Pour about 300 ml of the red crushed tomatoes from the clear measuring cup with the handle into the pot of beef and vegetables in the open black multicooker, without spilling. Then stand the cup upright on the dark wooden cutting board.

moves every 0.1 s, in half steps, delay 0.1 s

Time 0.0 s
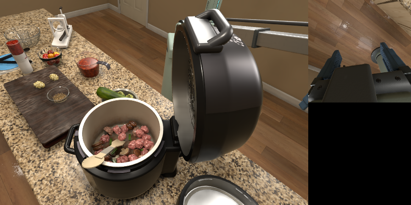C547 R657618365500600500400500500094e648568386

hold
R494502504500502500500
R484502508500504500500
R466506517498508502500
R445510527496514502500
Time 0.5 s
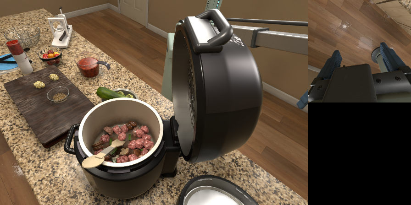C547 R653618366500600499400500503094e645569388

R423512536496520504500
R409514544496522504500
R403516548496524504500
R401514550496526504500
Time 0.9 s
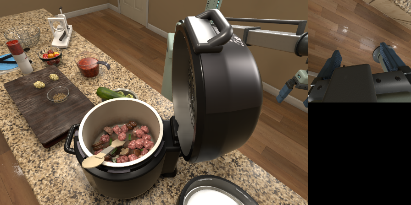C547 R636621375497600496402498519094e630573399

R397514550496526506500
R403514548496524506500
R401514548496524506500
R401510548496526506500
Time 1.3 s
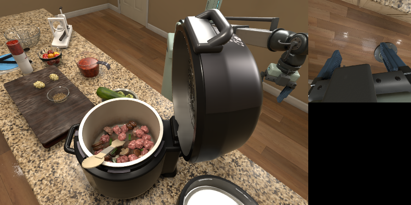C547 R614624386492600494407495537094e613576411

R405510548498526504500
R399510548498526504500
R401512546496524506500
R397512550496524506500
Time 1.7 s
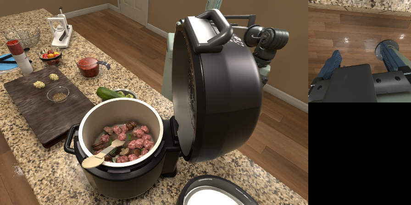C547 R593626396488599493416494554094e596579422

R395512552498526506500
R399510548498526506500
R401510546498524504500
R399510546498524504500
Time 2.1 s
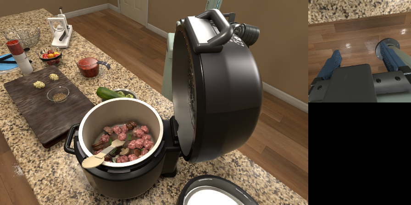C547 R572629406484599494428492569094e579582432

R395510548498526506500
R399508548498524506500
R397508548498524506500
R395510548498526506500
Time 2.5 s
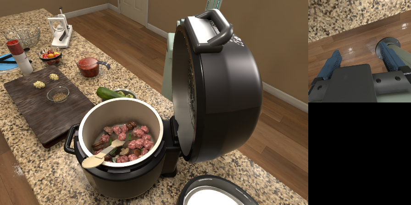C547 R549631416480598496442491581094e562584442

R395512548498526506500
R393512548498526506500
R395512546498524506500
R395510544498524506500
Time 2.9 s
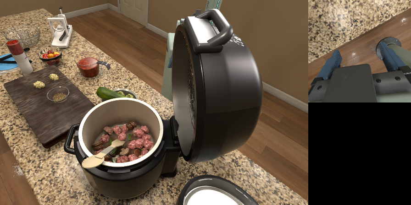C547 R527633426475597498458491591094e545587450

R399510542498524506500
R395508544498526508500
R399508542498524508500
R401510542498524508500
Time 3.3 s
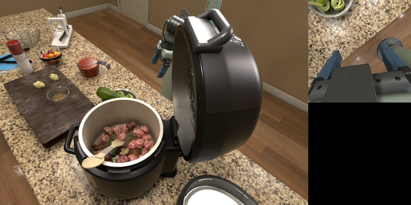C547 R505635435471596501476491597094e529590457

R399512544498524508500
R397510544496524508500
R399508542496524506500
R395506544498526508500
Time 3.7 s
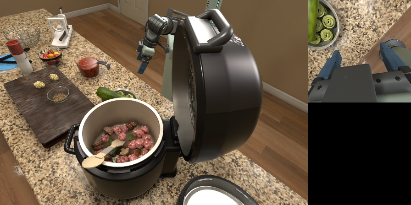C547 R483637445467594504494493600094e512592463

R397506544498524508500
R397510544496524508500
R399510544496524508500
R399508542496524510500
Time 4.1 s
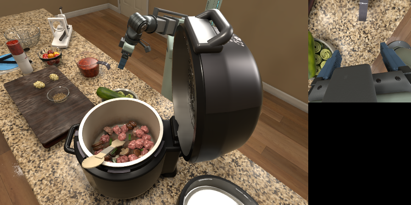C547 R458640455463593509515496599094e495595469

R403506538496522510500
R415506534498518508500
R435506525498514506500
R460504515498510504500
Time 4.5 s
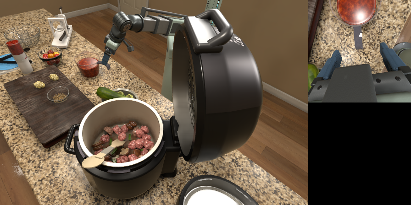C547 R443641461460591511526499597094e481596473

R476500509
hold
hold
R500502500500500500488
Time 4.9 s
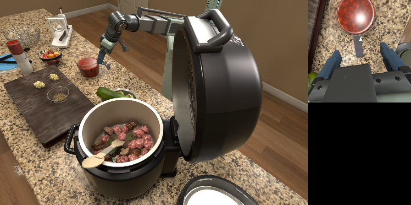C547 R440641462460591512528500596094e479597474

R496508500
R490518500500502500476
R480534502500506500500
R472550503500508500500
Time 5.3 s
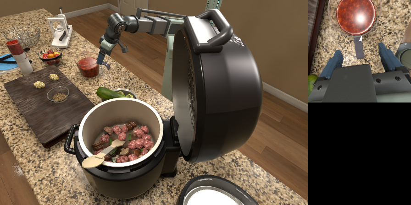C547 R437646463460591513531500595073e477600473

R468560505
R470562505500502500500
R476556507
R482546508
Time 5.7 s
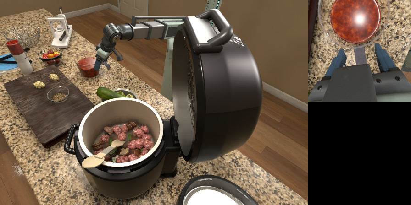C547 R431659464460591514533500594070e471611474

R488530506
R490520502
R494510500
hold
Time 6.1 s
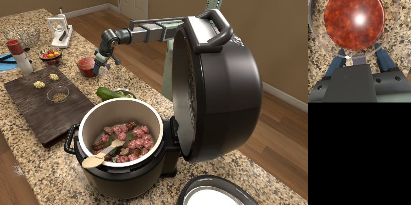C547 R429662465460591514533500595070e469615474

hold
R502500500500500500460
R500500500500500500460
R500500500500500500460
hold
R500500500500500500460
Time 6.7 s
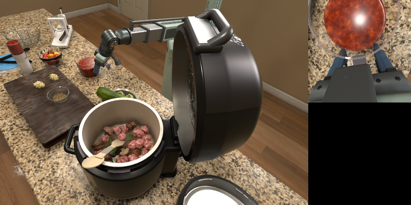C547 R430662465460591514533500594055e469615474

R498500500500500500460
R500500502500500500460
R500500500500500502464
hold
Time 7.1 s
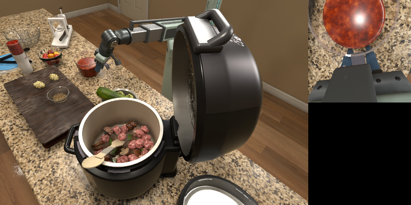C547 R430662465460591514533500594020e469615475

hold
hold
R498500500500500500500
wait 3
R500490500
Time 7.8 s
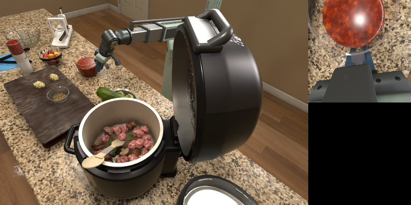C547 R429662465460591514533500594016e469615474

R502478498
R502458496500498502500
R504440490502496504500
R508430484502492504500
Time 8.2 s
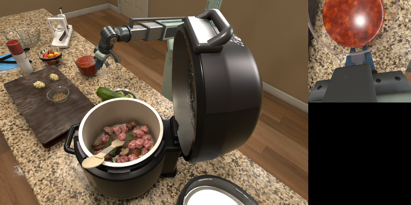C547 R430653463460591513531500595019e469609474

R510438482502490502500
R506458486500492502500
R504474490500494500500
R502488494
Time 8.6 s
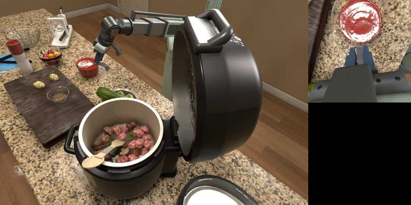C547 R432645460459591511526500597019e471600472

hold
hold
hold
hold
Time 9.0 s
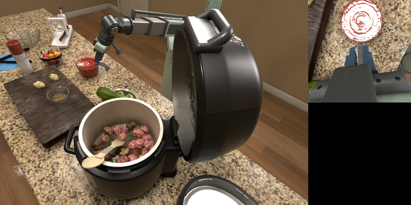C547 R432645460459591511525500597015e471600472

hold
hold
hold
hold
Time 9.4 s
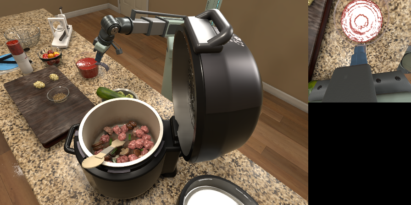C547 R432645460459591511525500597000e471600472

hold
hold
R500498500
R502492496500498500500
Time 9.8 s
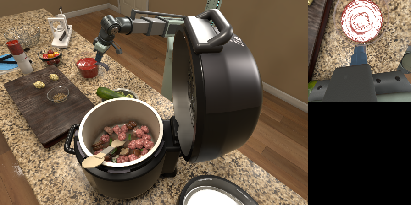C547 R432644460459591511525500597000e471600472

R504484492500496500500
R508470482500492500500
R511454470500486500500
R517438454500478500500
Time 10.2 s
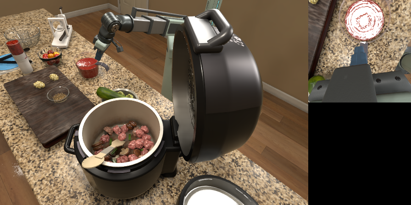C547 R434637455459591507517500598000e472594470

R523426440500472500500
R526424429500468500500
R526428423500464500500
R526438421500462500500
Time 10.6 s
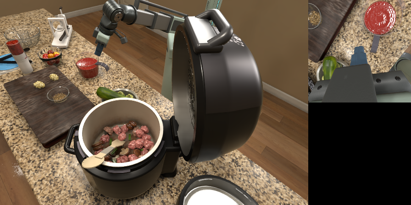C547 R439621440458591497493500600000e477580461

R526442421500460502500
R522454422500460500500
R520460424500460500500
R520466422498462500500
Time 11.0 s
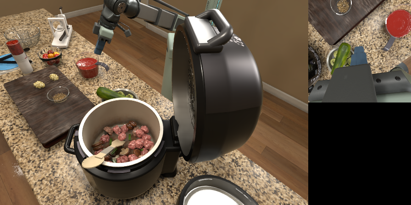C547 R443612425460591487467499594000e479570451

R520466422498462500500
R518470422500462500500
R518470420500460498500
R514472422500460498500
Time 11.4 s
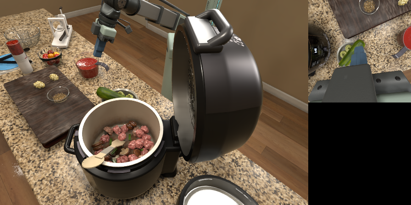C547 R447605409466591476442500581000e479564441

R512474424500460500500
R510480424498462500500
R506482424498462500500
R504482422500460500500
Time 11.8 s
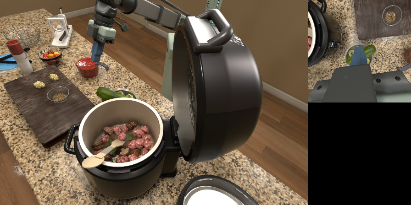C547 R449600392474591467421500562000e476559431

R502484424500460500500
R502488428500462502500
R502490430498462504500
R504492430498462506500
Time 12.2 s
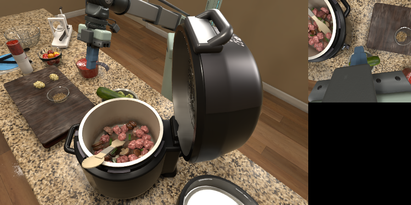C547 R450598377483590461407499536000e471556419

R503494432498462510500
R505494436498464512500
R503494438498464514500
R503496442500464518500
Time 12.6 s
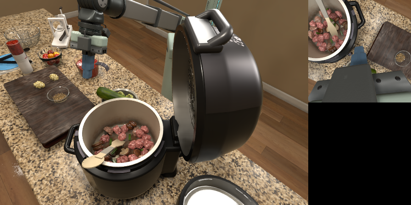C547 R451596361488589455401489507000e469555408

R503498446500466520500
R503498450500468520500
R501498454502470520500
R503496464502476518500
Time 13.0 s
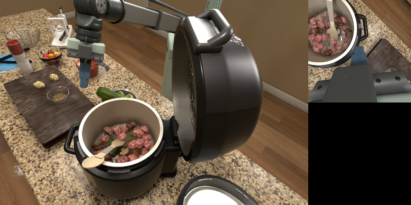C547 R451596352486587453404477486000e470555399

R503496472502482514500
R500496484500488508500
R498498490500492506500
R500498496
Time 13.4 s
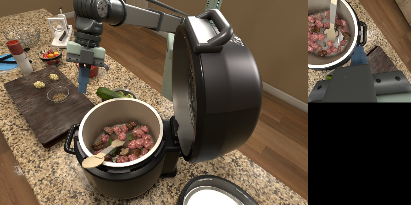C547 R451595348484586452408469476000e471555396

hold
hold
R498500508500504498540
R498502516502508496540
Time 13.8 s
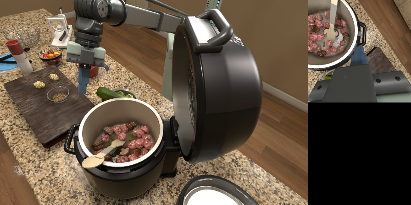C547 R451595348484586452407470477000e472555396

R495506530502514494540
R493510544502522490540
R491512558504530488540
R491514562504534488540
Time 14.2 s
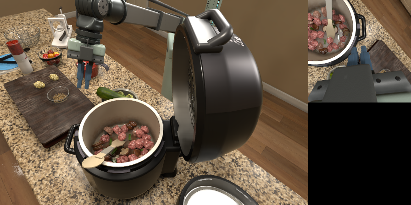C547 R450597357482588456403476490018e471556402

R491516566504536488540
R493518568504536488540
R493520570502536488540
R490522572502536490540
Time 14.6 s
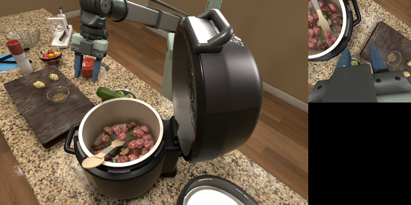C547 R448601373479591464403485520059e472558412

R491522570504536490540
R495522568504536490500
R493522568502538492500
R493524568502538494500
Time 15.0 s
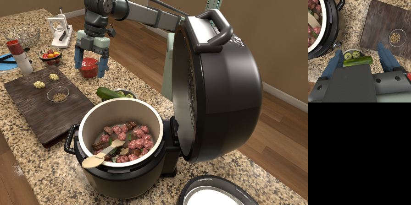C547 R446606387476593472411491545094e472562422

R491526566502538494500
R491528566502538494500
R491530564502538496500
R491530562502538496500
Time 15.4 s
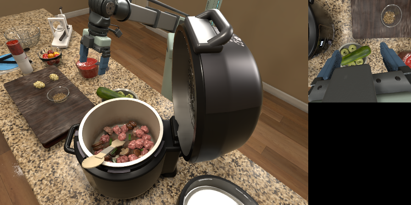C547 R444612401473594480427493567094e472567431

R491530564502538496500
R491530566500538498500
R493530564500538500500
R495528564500538500500
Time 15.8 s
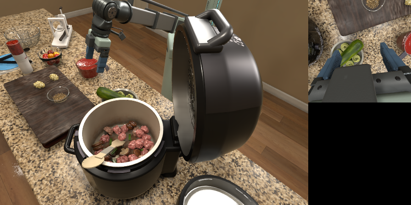C547 R443618413471595487445494584094e473573439

R493530566500538500500
R493532568500538502500
R491532566500538502500
R493534566498538502500
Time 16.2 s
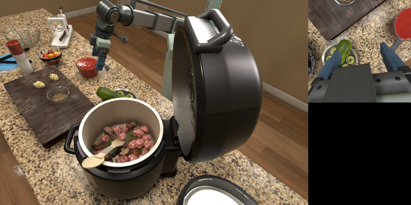C547 R441624428467594496471494596094e474579449

R493534564498538504500
R493532564498538506500
R493532566498538506500
R493534568498536506500
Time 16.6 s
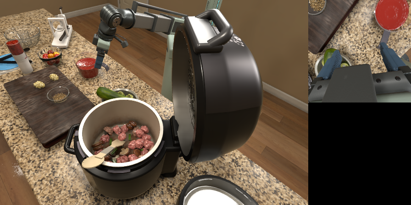C547 R439632443464593505503496600094e474586458

R495536566498538506500
R493532562498536508500
R493528554498532508500
R493524548498528506500
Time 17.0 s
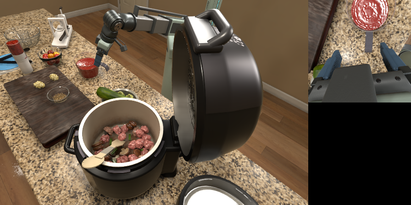C547 R438638455461591512525499597094e475594466

R497516532498520504500
R500510522500512504500
hold
hold
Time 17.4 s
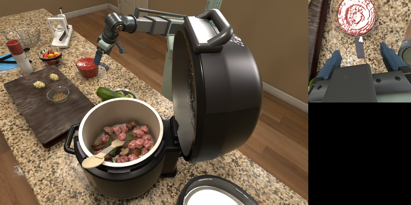C547 R438641459460590515535500594094e476596469

hold
R496510500500500500488
R492522502500502500476
R484540504500504500500
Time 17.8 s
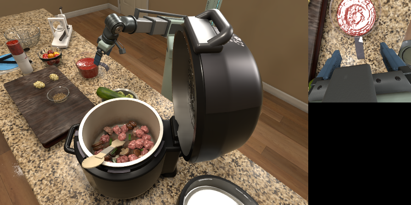C547 R436644460460590515536500593094e475598469

R478552504500506500500
R474560507
R474560509
R478552510498502500500
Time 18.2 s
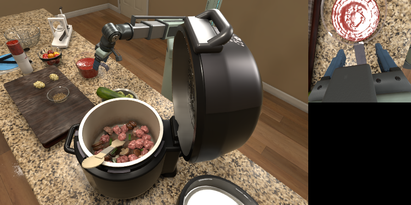C547 R432655461461590516538500592070e470609470

R484544508
R490530506500500500500
R492522502
R496510500
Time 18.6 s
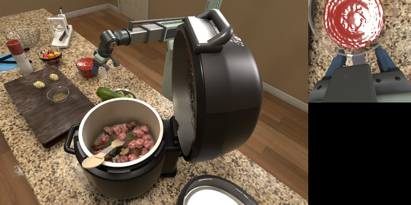C547 R429662462461591516539500592070e468615471

hold
hold
R500500500500500500460
R500500500500500500460
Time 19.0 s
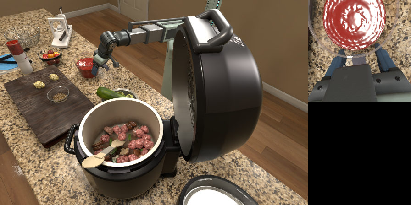C547 R429662462461590516539500592070e468615471

R500500500500500500460
hold
hold
R500500500500500500460
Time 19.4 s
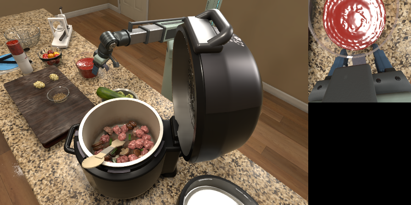C547 R429663462461590516539500592051e468615471

R500500500500500500460
R500500502500500500460
R498500500500500500467
hold
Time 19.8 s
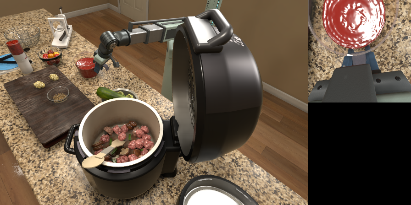C547 R429662462461591516539500592017e468615471

hold
hold
hold
hold
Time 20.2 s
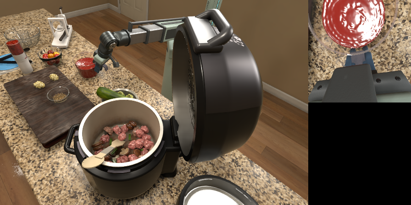C547 R429662462461591516539500592016e468615471

R498492500
R498480500
R500456496500498502500
R504436490502494504500
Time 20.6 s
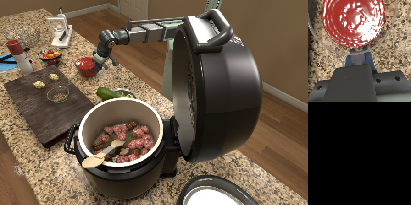C547 R429659462462591515538500592016e467611471

R508426484502492504500
R508430482502490504500
R506450486502492504500
R504470490
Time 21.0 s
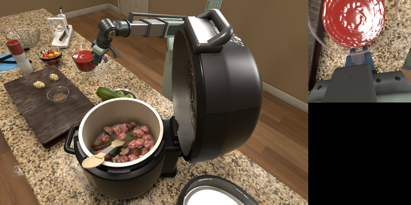C547 R430646458461591513532500595016e469600469

R502484494500498504500
R500492498
hold
R500496500502500504500
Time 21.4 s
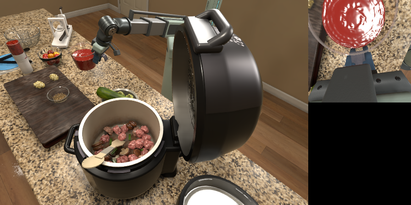C547 R431644458461591512531501595016e469599468

R500494500
R500490496502498506500
R502480492502496506500
R508466484502492506500
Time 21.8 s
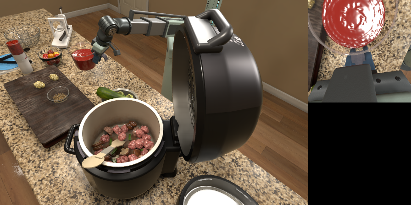C547 R431643457460591512530500595016e470598468

R513450474502486504500
R517436458502480504500
R519426446502474504500
R523422436502468504500
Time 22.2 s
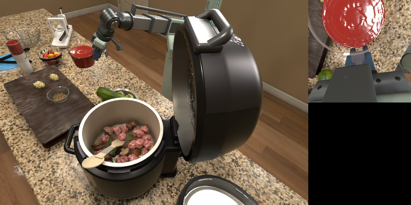C547 R434631449458591507516500599016e473588463

R527426431502464504500
R526434429500464504500
R526440427500462504500
R521450430500464504500
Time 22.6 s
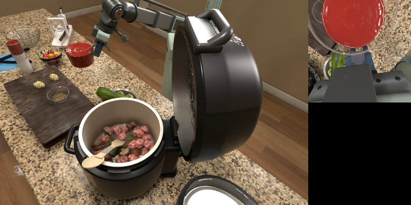C547 R440616432458591494485499599016e478575455

R522456428500464504500
R520460428500464502500
R518462428500462502500
R518466428500462504500
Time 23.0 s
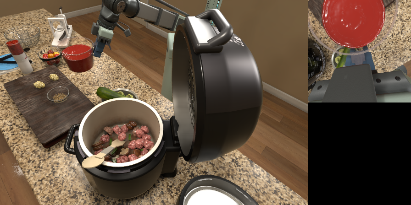C547 R444609418462591485461499592016e479568446

R518468428498464504500
R514470428498464504500
R512472428498464502500
R512476428498464502500
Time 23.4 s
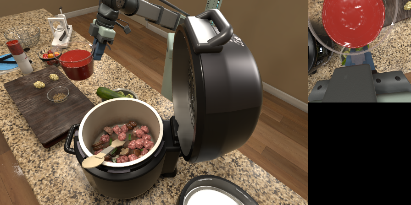C547 R447604403467591475438499578016e478562436

R512478428498462502500
R510480428498462504500
R508480426498464504500
R506480426496464504500
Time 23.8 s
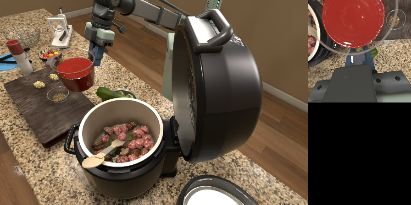C547 R450600385477591467417499555016e475559425

R504482426496462504500
R504484430496464506500
R504486430496464508500
R505486432496464510500
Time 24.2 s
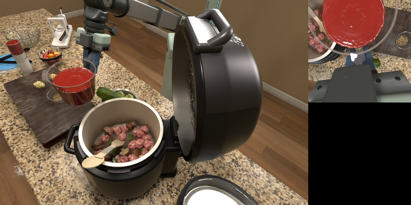C547 R450598372484591461406497533016e471556414

R505488436496464510500
R505488440496466514500
R503488446496468516500
R505488448496468518500
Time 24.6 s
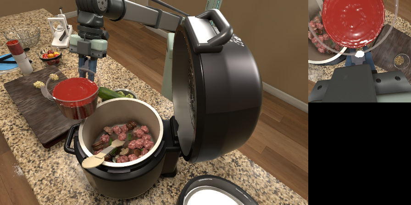C547 R451597357486589457401487504016e470555403

R503488450496468518500
R503490452496470520500
R503492456498472520500
R503492466498478516500
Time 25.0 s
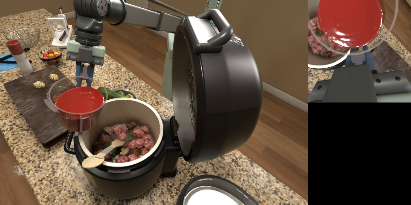C547 R452596349484588455404475485016e472555395

R503490472496484512500
R502490482496490506500
R504492488494492504500
R502494496494496500500
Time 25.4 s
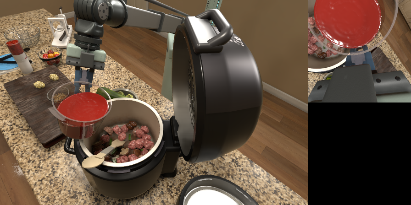C547 R452595344483587453408469476016e473555392

hold
hold
R500494500
R500494500494500498500
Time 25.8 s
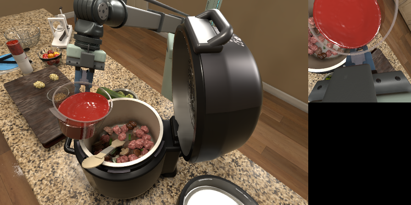C547 R452595344484586453408469475016e473555392

hold
hold
hold
hold
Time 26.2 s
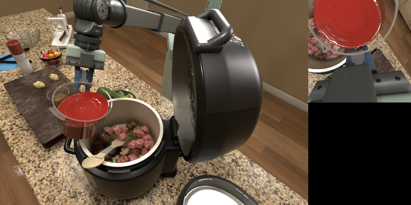C547 R452595344484586452408469476016e472555392

hold
hold
hold
hold
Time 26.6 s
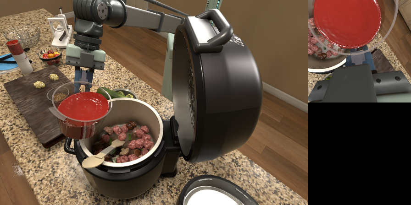C547 R452595344484586452408469476016e472555392

hold
hold
hold
hold
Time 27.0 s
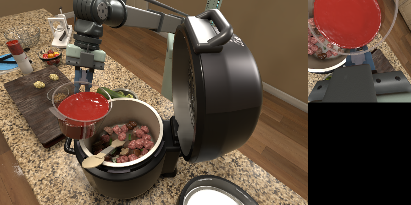C547 R452595344484586452408469476016e472555392

R498494500494500508500
R496492500492500518500
R496490502489500526500
R496488502487500530500
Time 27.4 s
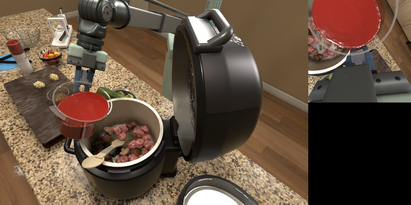C547 R451594344472581449413455477016e477556393

R496490502487500530500
R496490502489500528500
R496492502490498522500
R500492502492498516500
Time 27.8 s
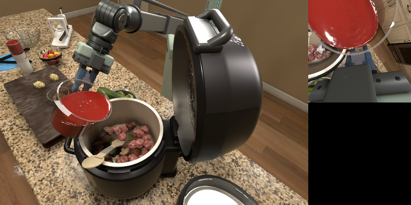C547 R450593344458572445423440480016e484561397

R500494502492500514500
R502494500492500514500
R500498502492500514500
R502496502494500514500
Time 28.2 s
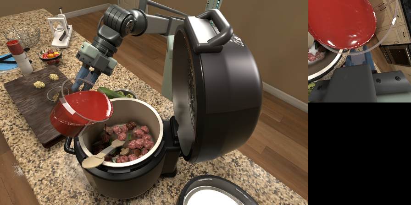C547 R450593344451566443430431481016e488564398

R502496500492500514500
R504496500492500514500
R504498502492500514500
R504496502494500514500
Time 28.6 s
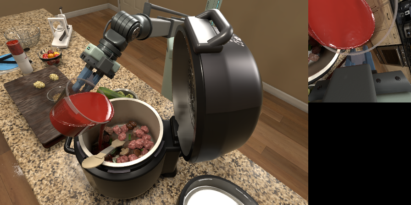C547 R451593344444558441437424484016e492568400

R504498502494500514500
R504498500494500514500
R502496502494500508500
R502496502496500504500
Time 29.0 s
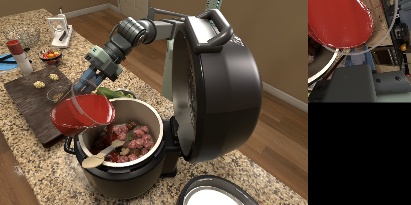C547 R451593345439552440445418486016e495572401

hold
hold
R500498500496500500500
hold
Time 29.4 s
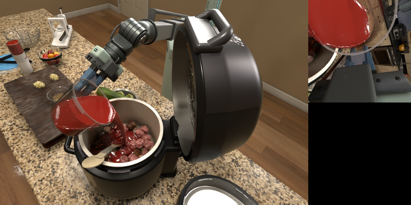C547 R451593345439551440445418486016e496572401

hold
hold
hold
hold
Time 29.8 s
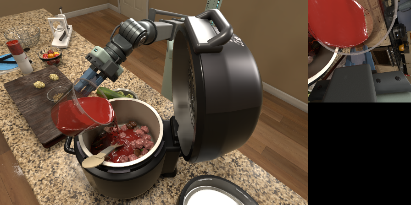C547 R451593345439551440445418486016e496572401

hold
hold
hold
hold
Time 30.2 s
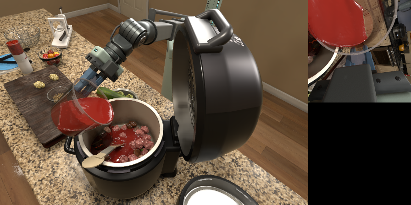C547 R451593345439551440445418486016e496572401

hold
hold
hold
hold
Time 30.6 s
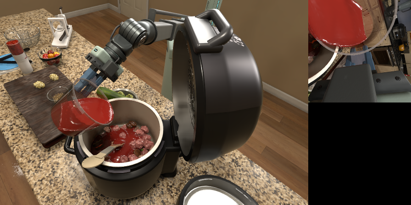C547 R451593345439551440445418486016e496572401

hold
hold
hold
R500498500498500498500
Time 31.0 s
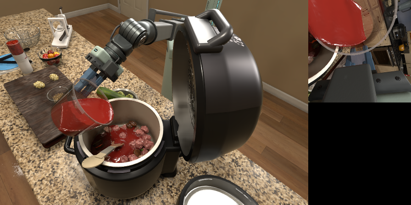C547 R451593345439551440445418486016e496572401

R498496500500500492500
R496496500502500484500
R496496500502500478500
R498496498505500474500
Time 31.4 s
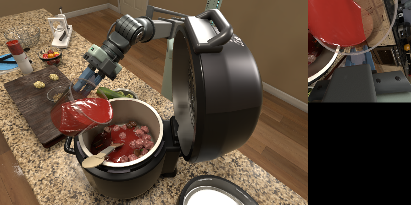C547 R450593345444559441437424484016e492568400

R498496498505500472500
R498500498505500470500
R500502502505500468500
R502500502507500468500
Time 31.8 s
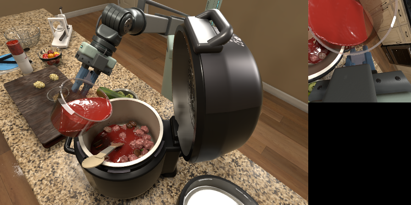C547 R450593345461574445420443479016e484561397

R504500500507500466500
R504504500507500466500
R504506502505500466500
R506506502505500468500
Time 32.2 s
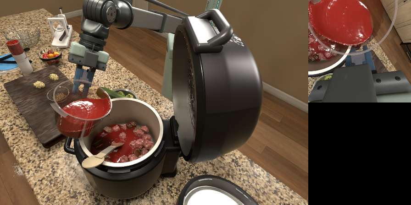C547 R451595345478584450410463476016e474556394

R508506500507500468500
R508506500507500470500
R508506502505500470500
R510508504505500472500
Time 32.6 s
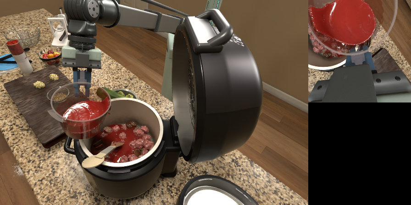C547 R453597345501589455404488474016e465555391

R510508502505500476500
R508506502504500480500
R504502502500500488500
R502500500498500494500
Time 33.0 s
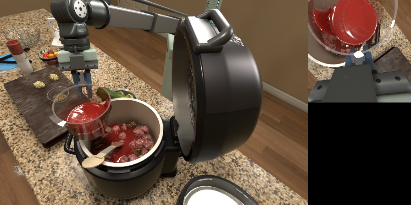C547 R454598345511590458403500474016e460555389

hold
hold
R500496502500500500500
hold
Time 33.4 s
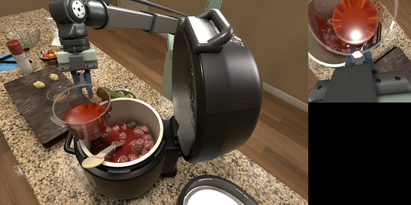C547 R455598345511591459403500474016e460555389

R500498500
hold
hold
hold
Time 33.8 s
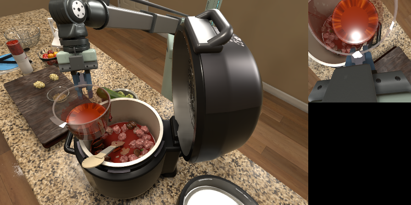C547 R455598345511591459403500474016e460555389

hold
hold
hold
hold
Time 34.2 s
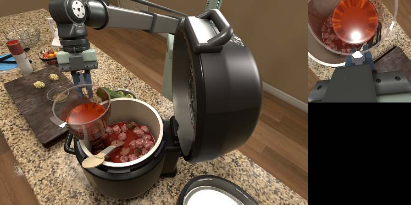C547 R455598345511591459403500474016e460555389

hold
hold
hold
hold
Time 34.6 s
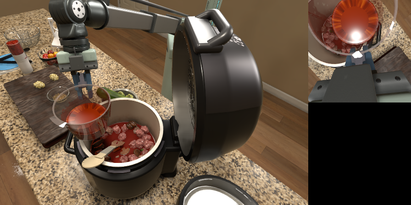C547 R455598345511591459403500474016e460555389

hold
hold
hold
hold
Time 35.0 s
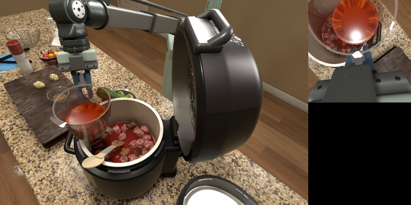C547 R455598345511591459403500474016e460555389

hold
hold
hold
hold
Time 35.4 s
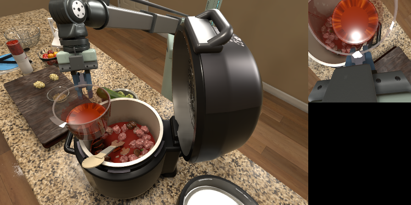C547 R455598345511591459403500474016e460555389

hold
hold
hold
hold
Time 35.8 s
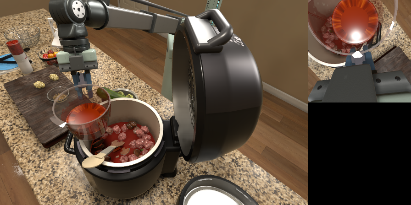C547 R455598345511591459403500474016e460555389

hold
hold
hold
hold
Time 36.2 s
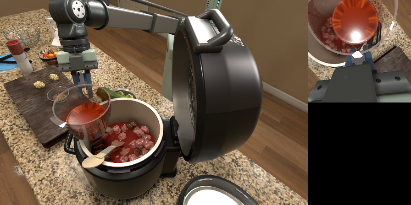C547 R455598345511591459403500474016e460555389

hold
hold
R496496506498504500500
R490494516498508500500
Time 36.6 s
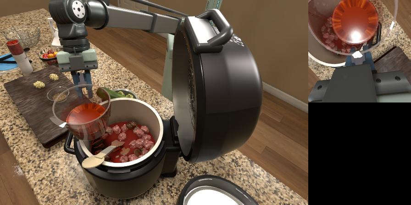C547 R454598346511591459403500475016e460555389

R481494532498514500500
R473494545498520500500
R463494561498526498500
R454496573498532498500
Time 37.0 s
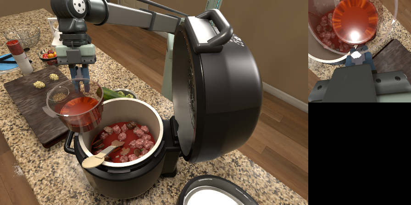C547 R448598355505591458401500489016e458555398

R448498577498536500500
R448502573498538500500
R446510571498540500500
R447522567498538500500
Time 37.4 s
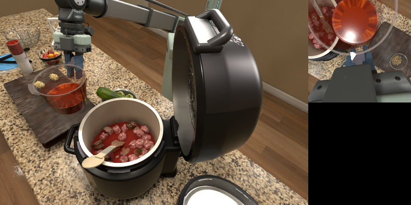C547 R436599373491591459402500521016e454556413

R449536557498536500500
R445550549498538500500
R449568539498538500500
R455580527498536500500
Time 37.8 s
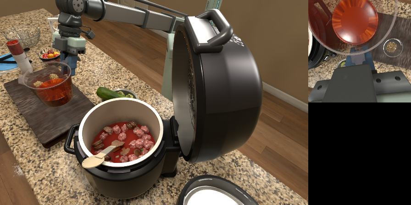C547 R426610381482591462410501544016e450567422

R462592517498530502500
R466594511498526502500
R474592505498522500500
R478586502498516500500
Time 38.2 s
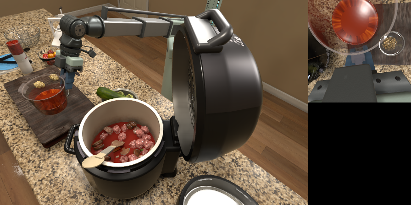C547 R419630384475591467422501562016e448585422

R486574502498510502500
R492566502498506502500
R496550502498504502500
R496538502
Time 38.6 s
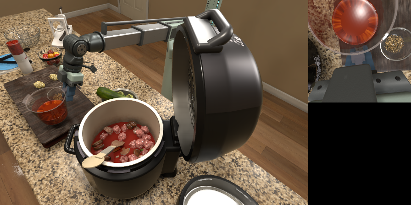C547 R416645384473591468425501566016e447598422

R498526502
R500518502
R502510502
R500506502
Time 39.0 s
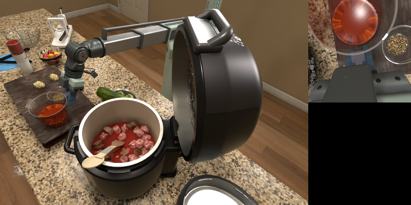C547 R416650385472591468425501567016e447603422

R500502500500502502500
hold
hold
hold
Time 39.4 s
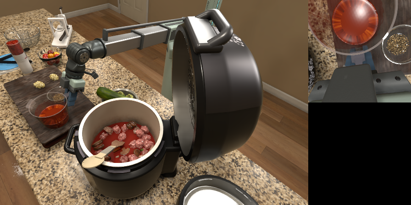C547 R416650385471590468426500567016e448603422

hold
hold
R500502500500500498540
hold
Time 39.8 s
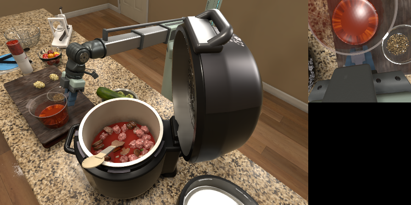C547 R416650385471590468426500567016e447603422

hold
hold
hold
hold
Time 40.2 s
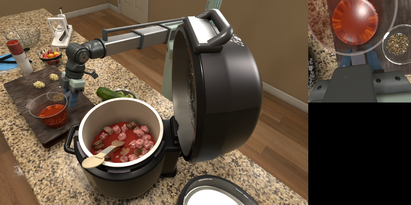C547 R416651385472591468426500567047e447603422

hold
hold
R500498500500500500514
R502492504
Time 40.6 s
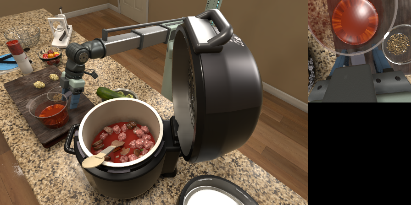C547 R416650385472591468426501567056e447603422

R506480508500500500529
R514464512
R520448516500500500532
R522438520
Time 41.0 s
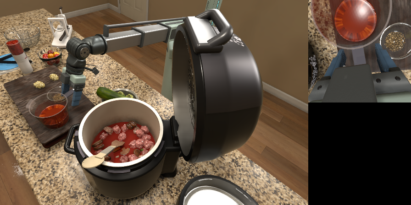C547 R419643387472591468426501567080e450597425

R520434522
R520436520
R516444518
R512462514
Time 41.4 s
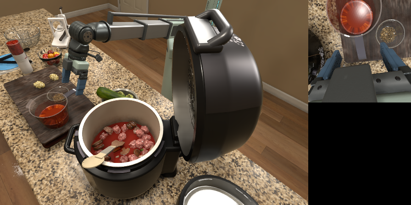C547 R423630392472591468426500567094e453585429

R506478508
R502492504
hold
hold
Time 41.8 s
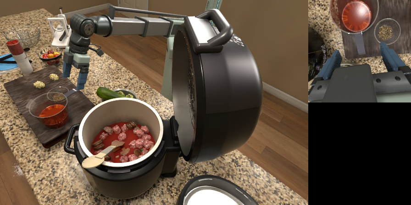C547 R423627393472591468426500567094e454583430

hold
hold
hold
hold
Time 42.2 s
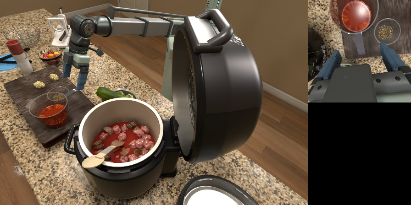C547 R423627393472591468426500567094e454583430

hold
hold
hold
hold
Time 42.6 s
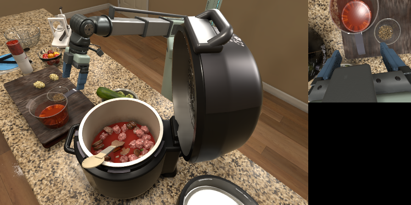C547 R423627393472591468426500567094e454583430

hold
hold
hold
hold
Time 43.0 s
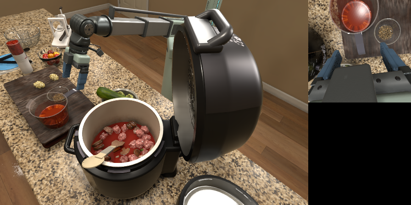C547 R423627393472591468426500567094e454583430

hold
hold
hold
hold
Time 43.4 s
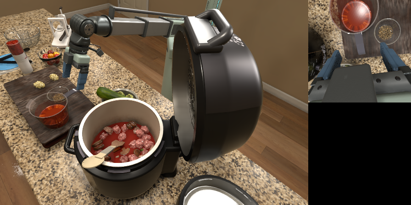C547 R423627393472591468426500567094e454583430

done
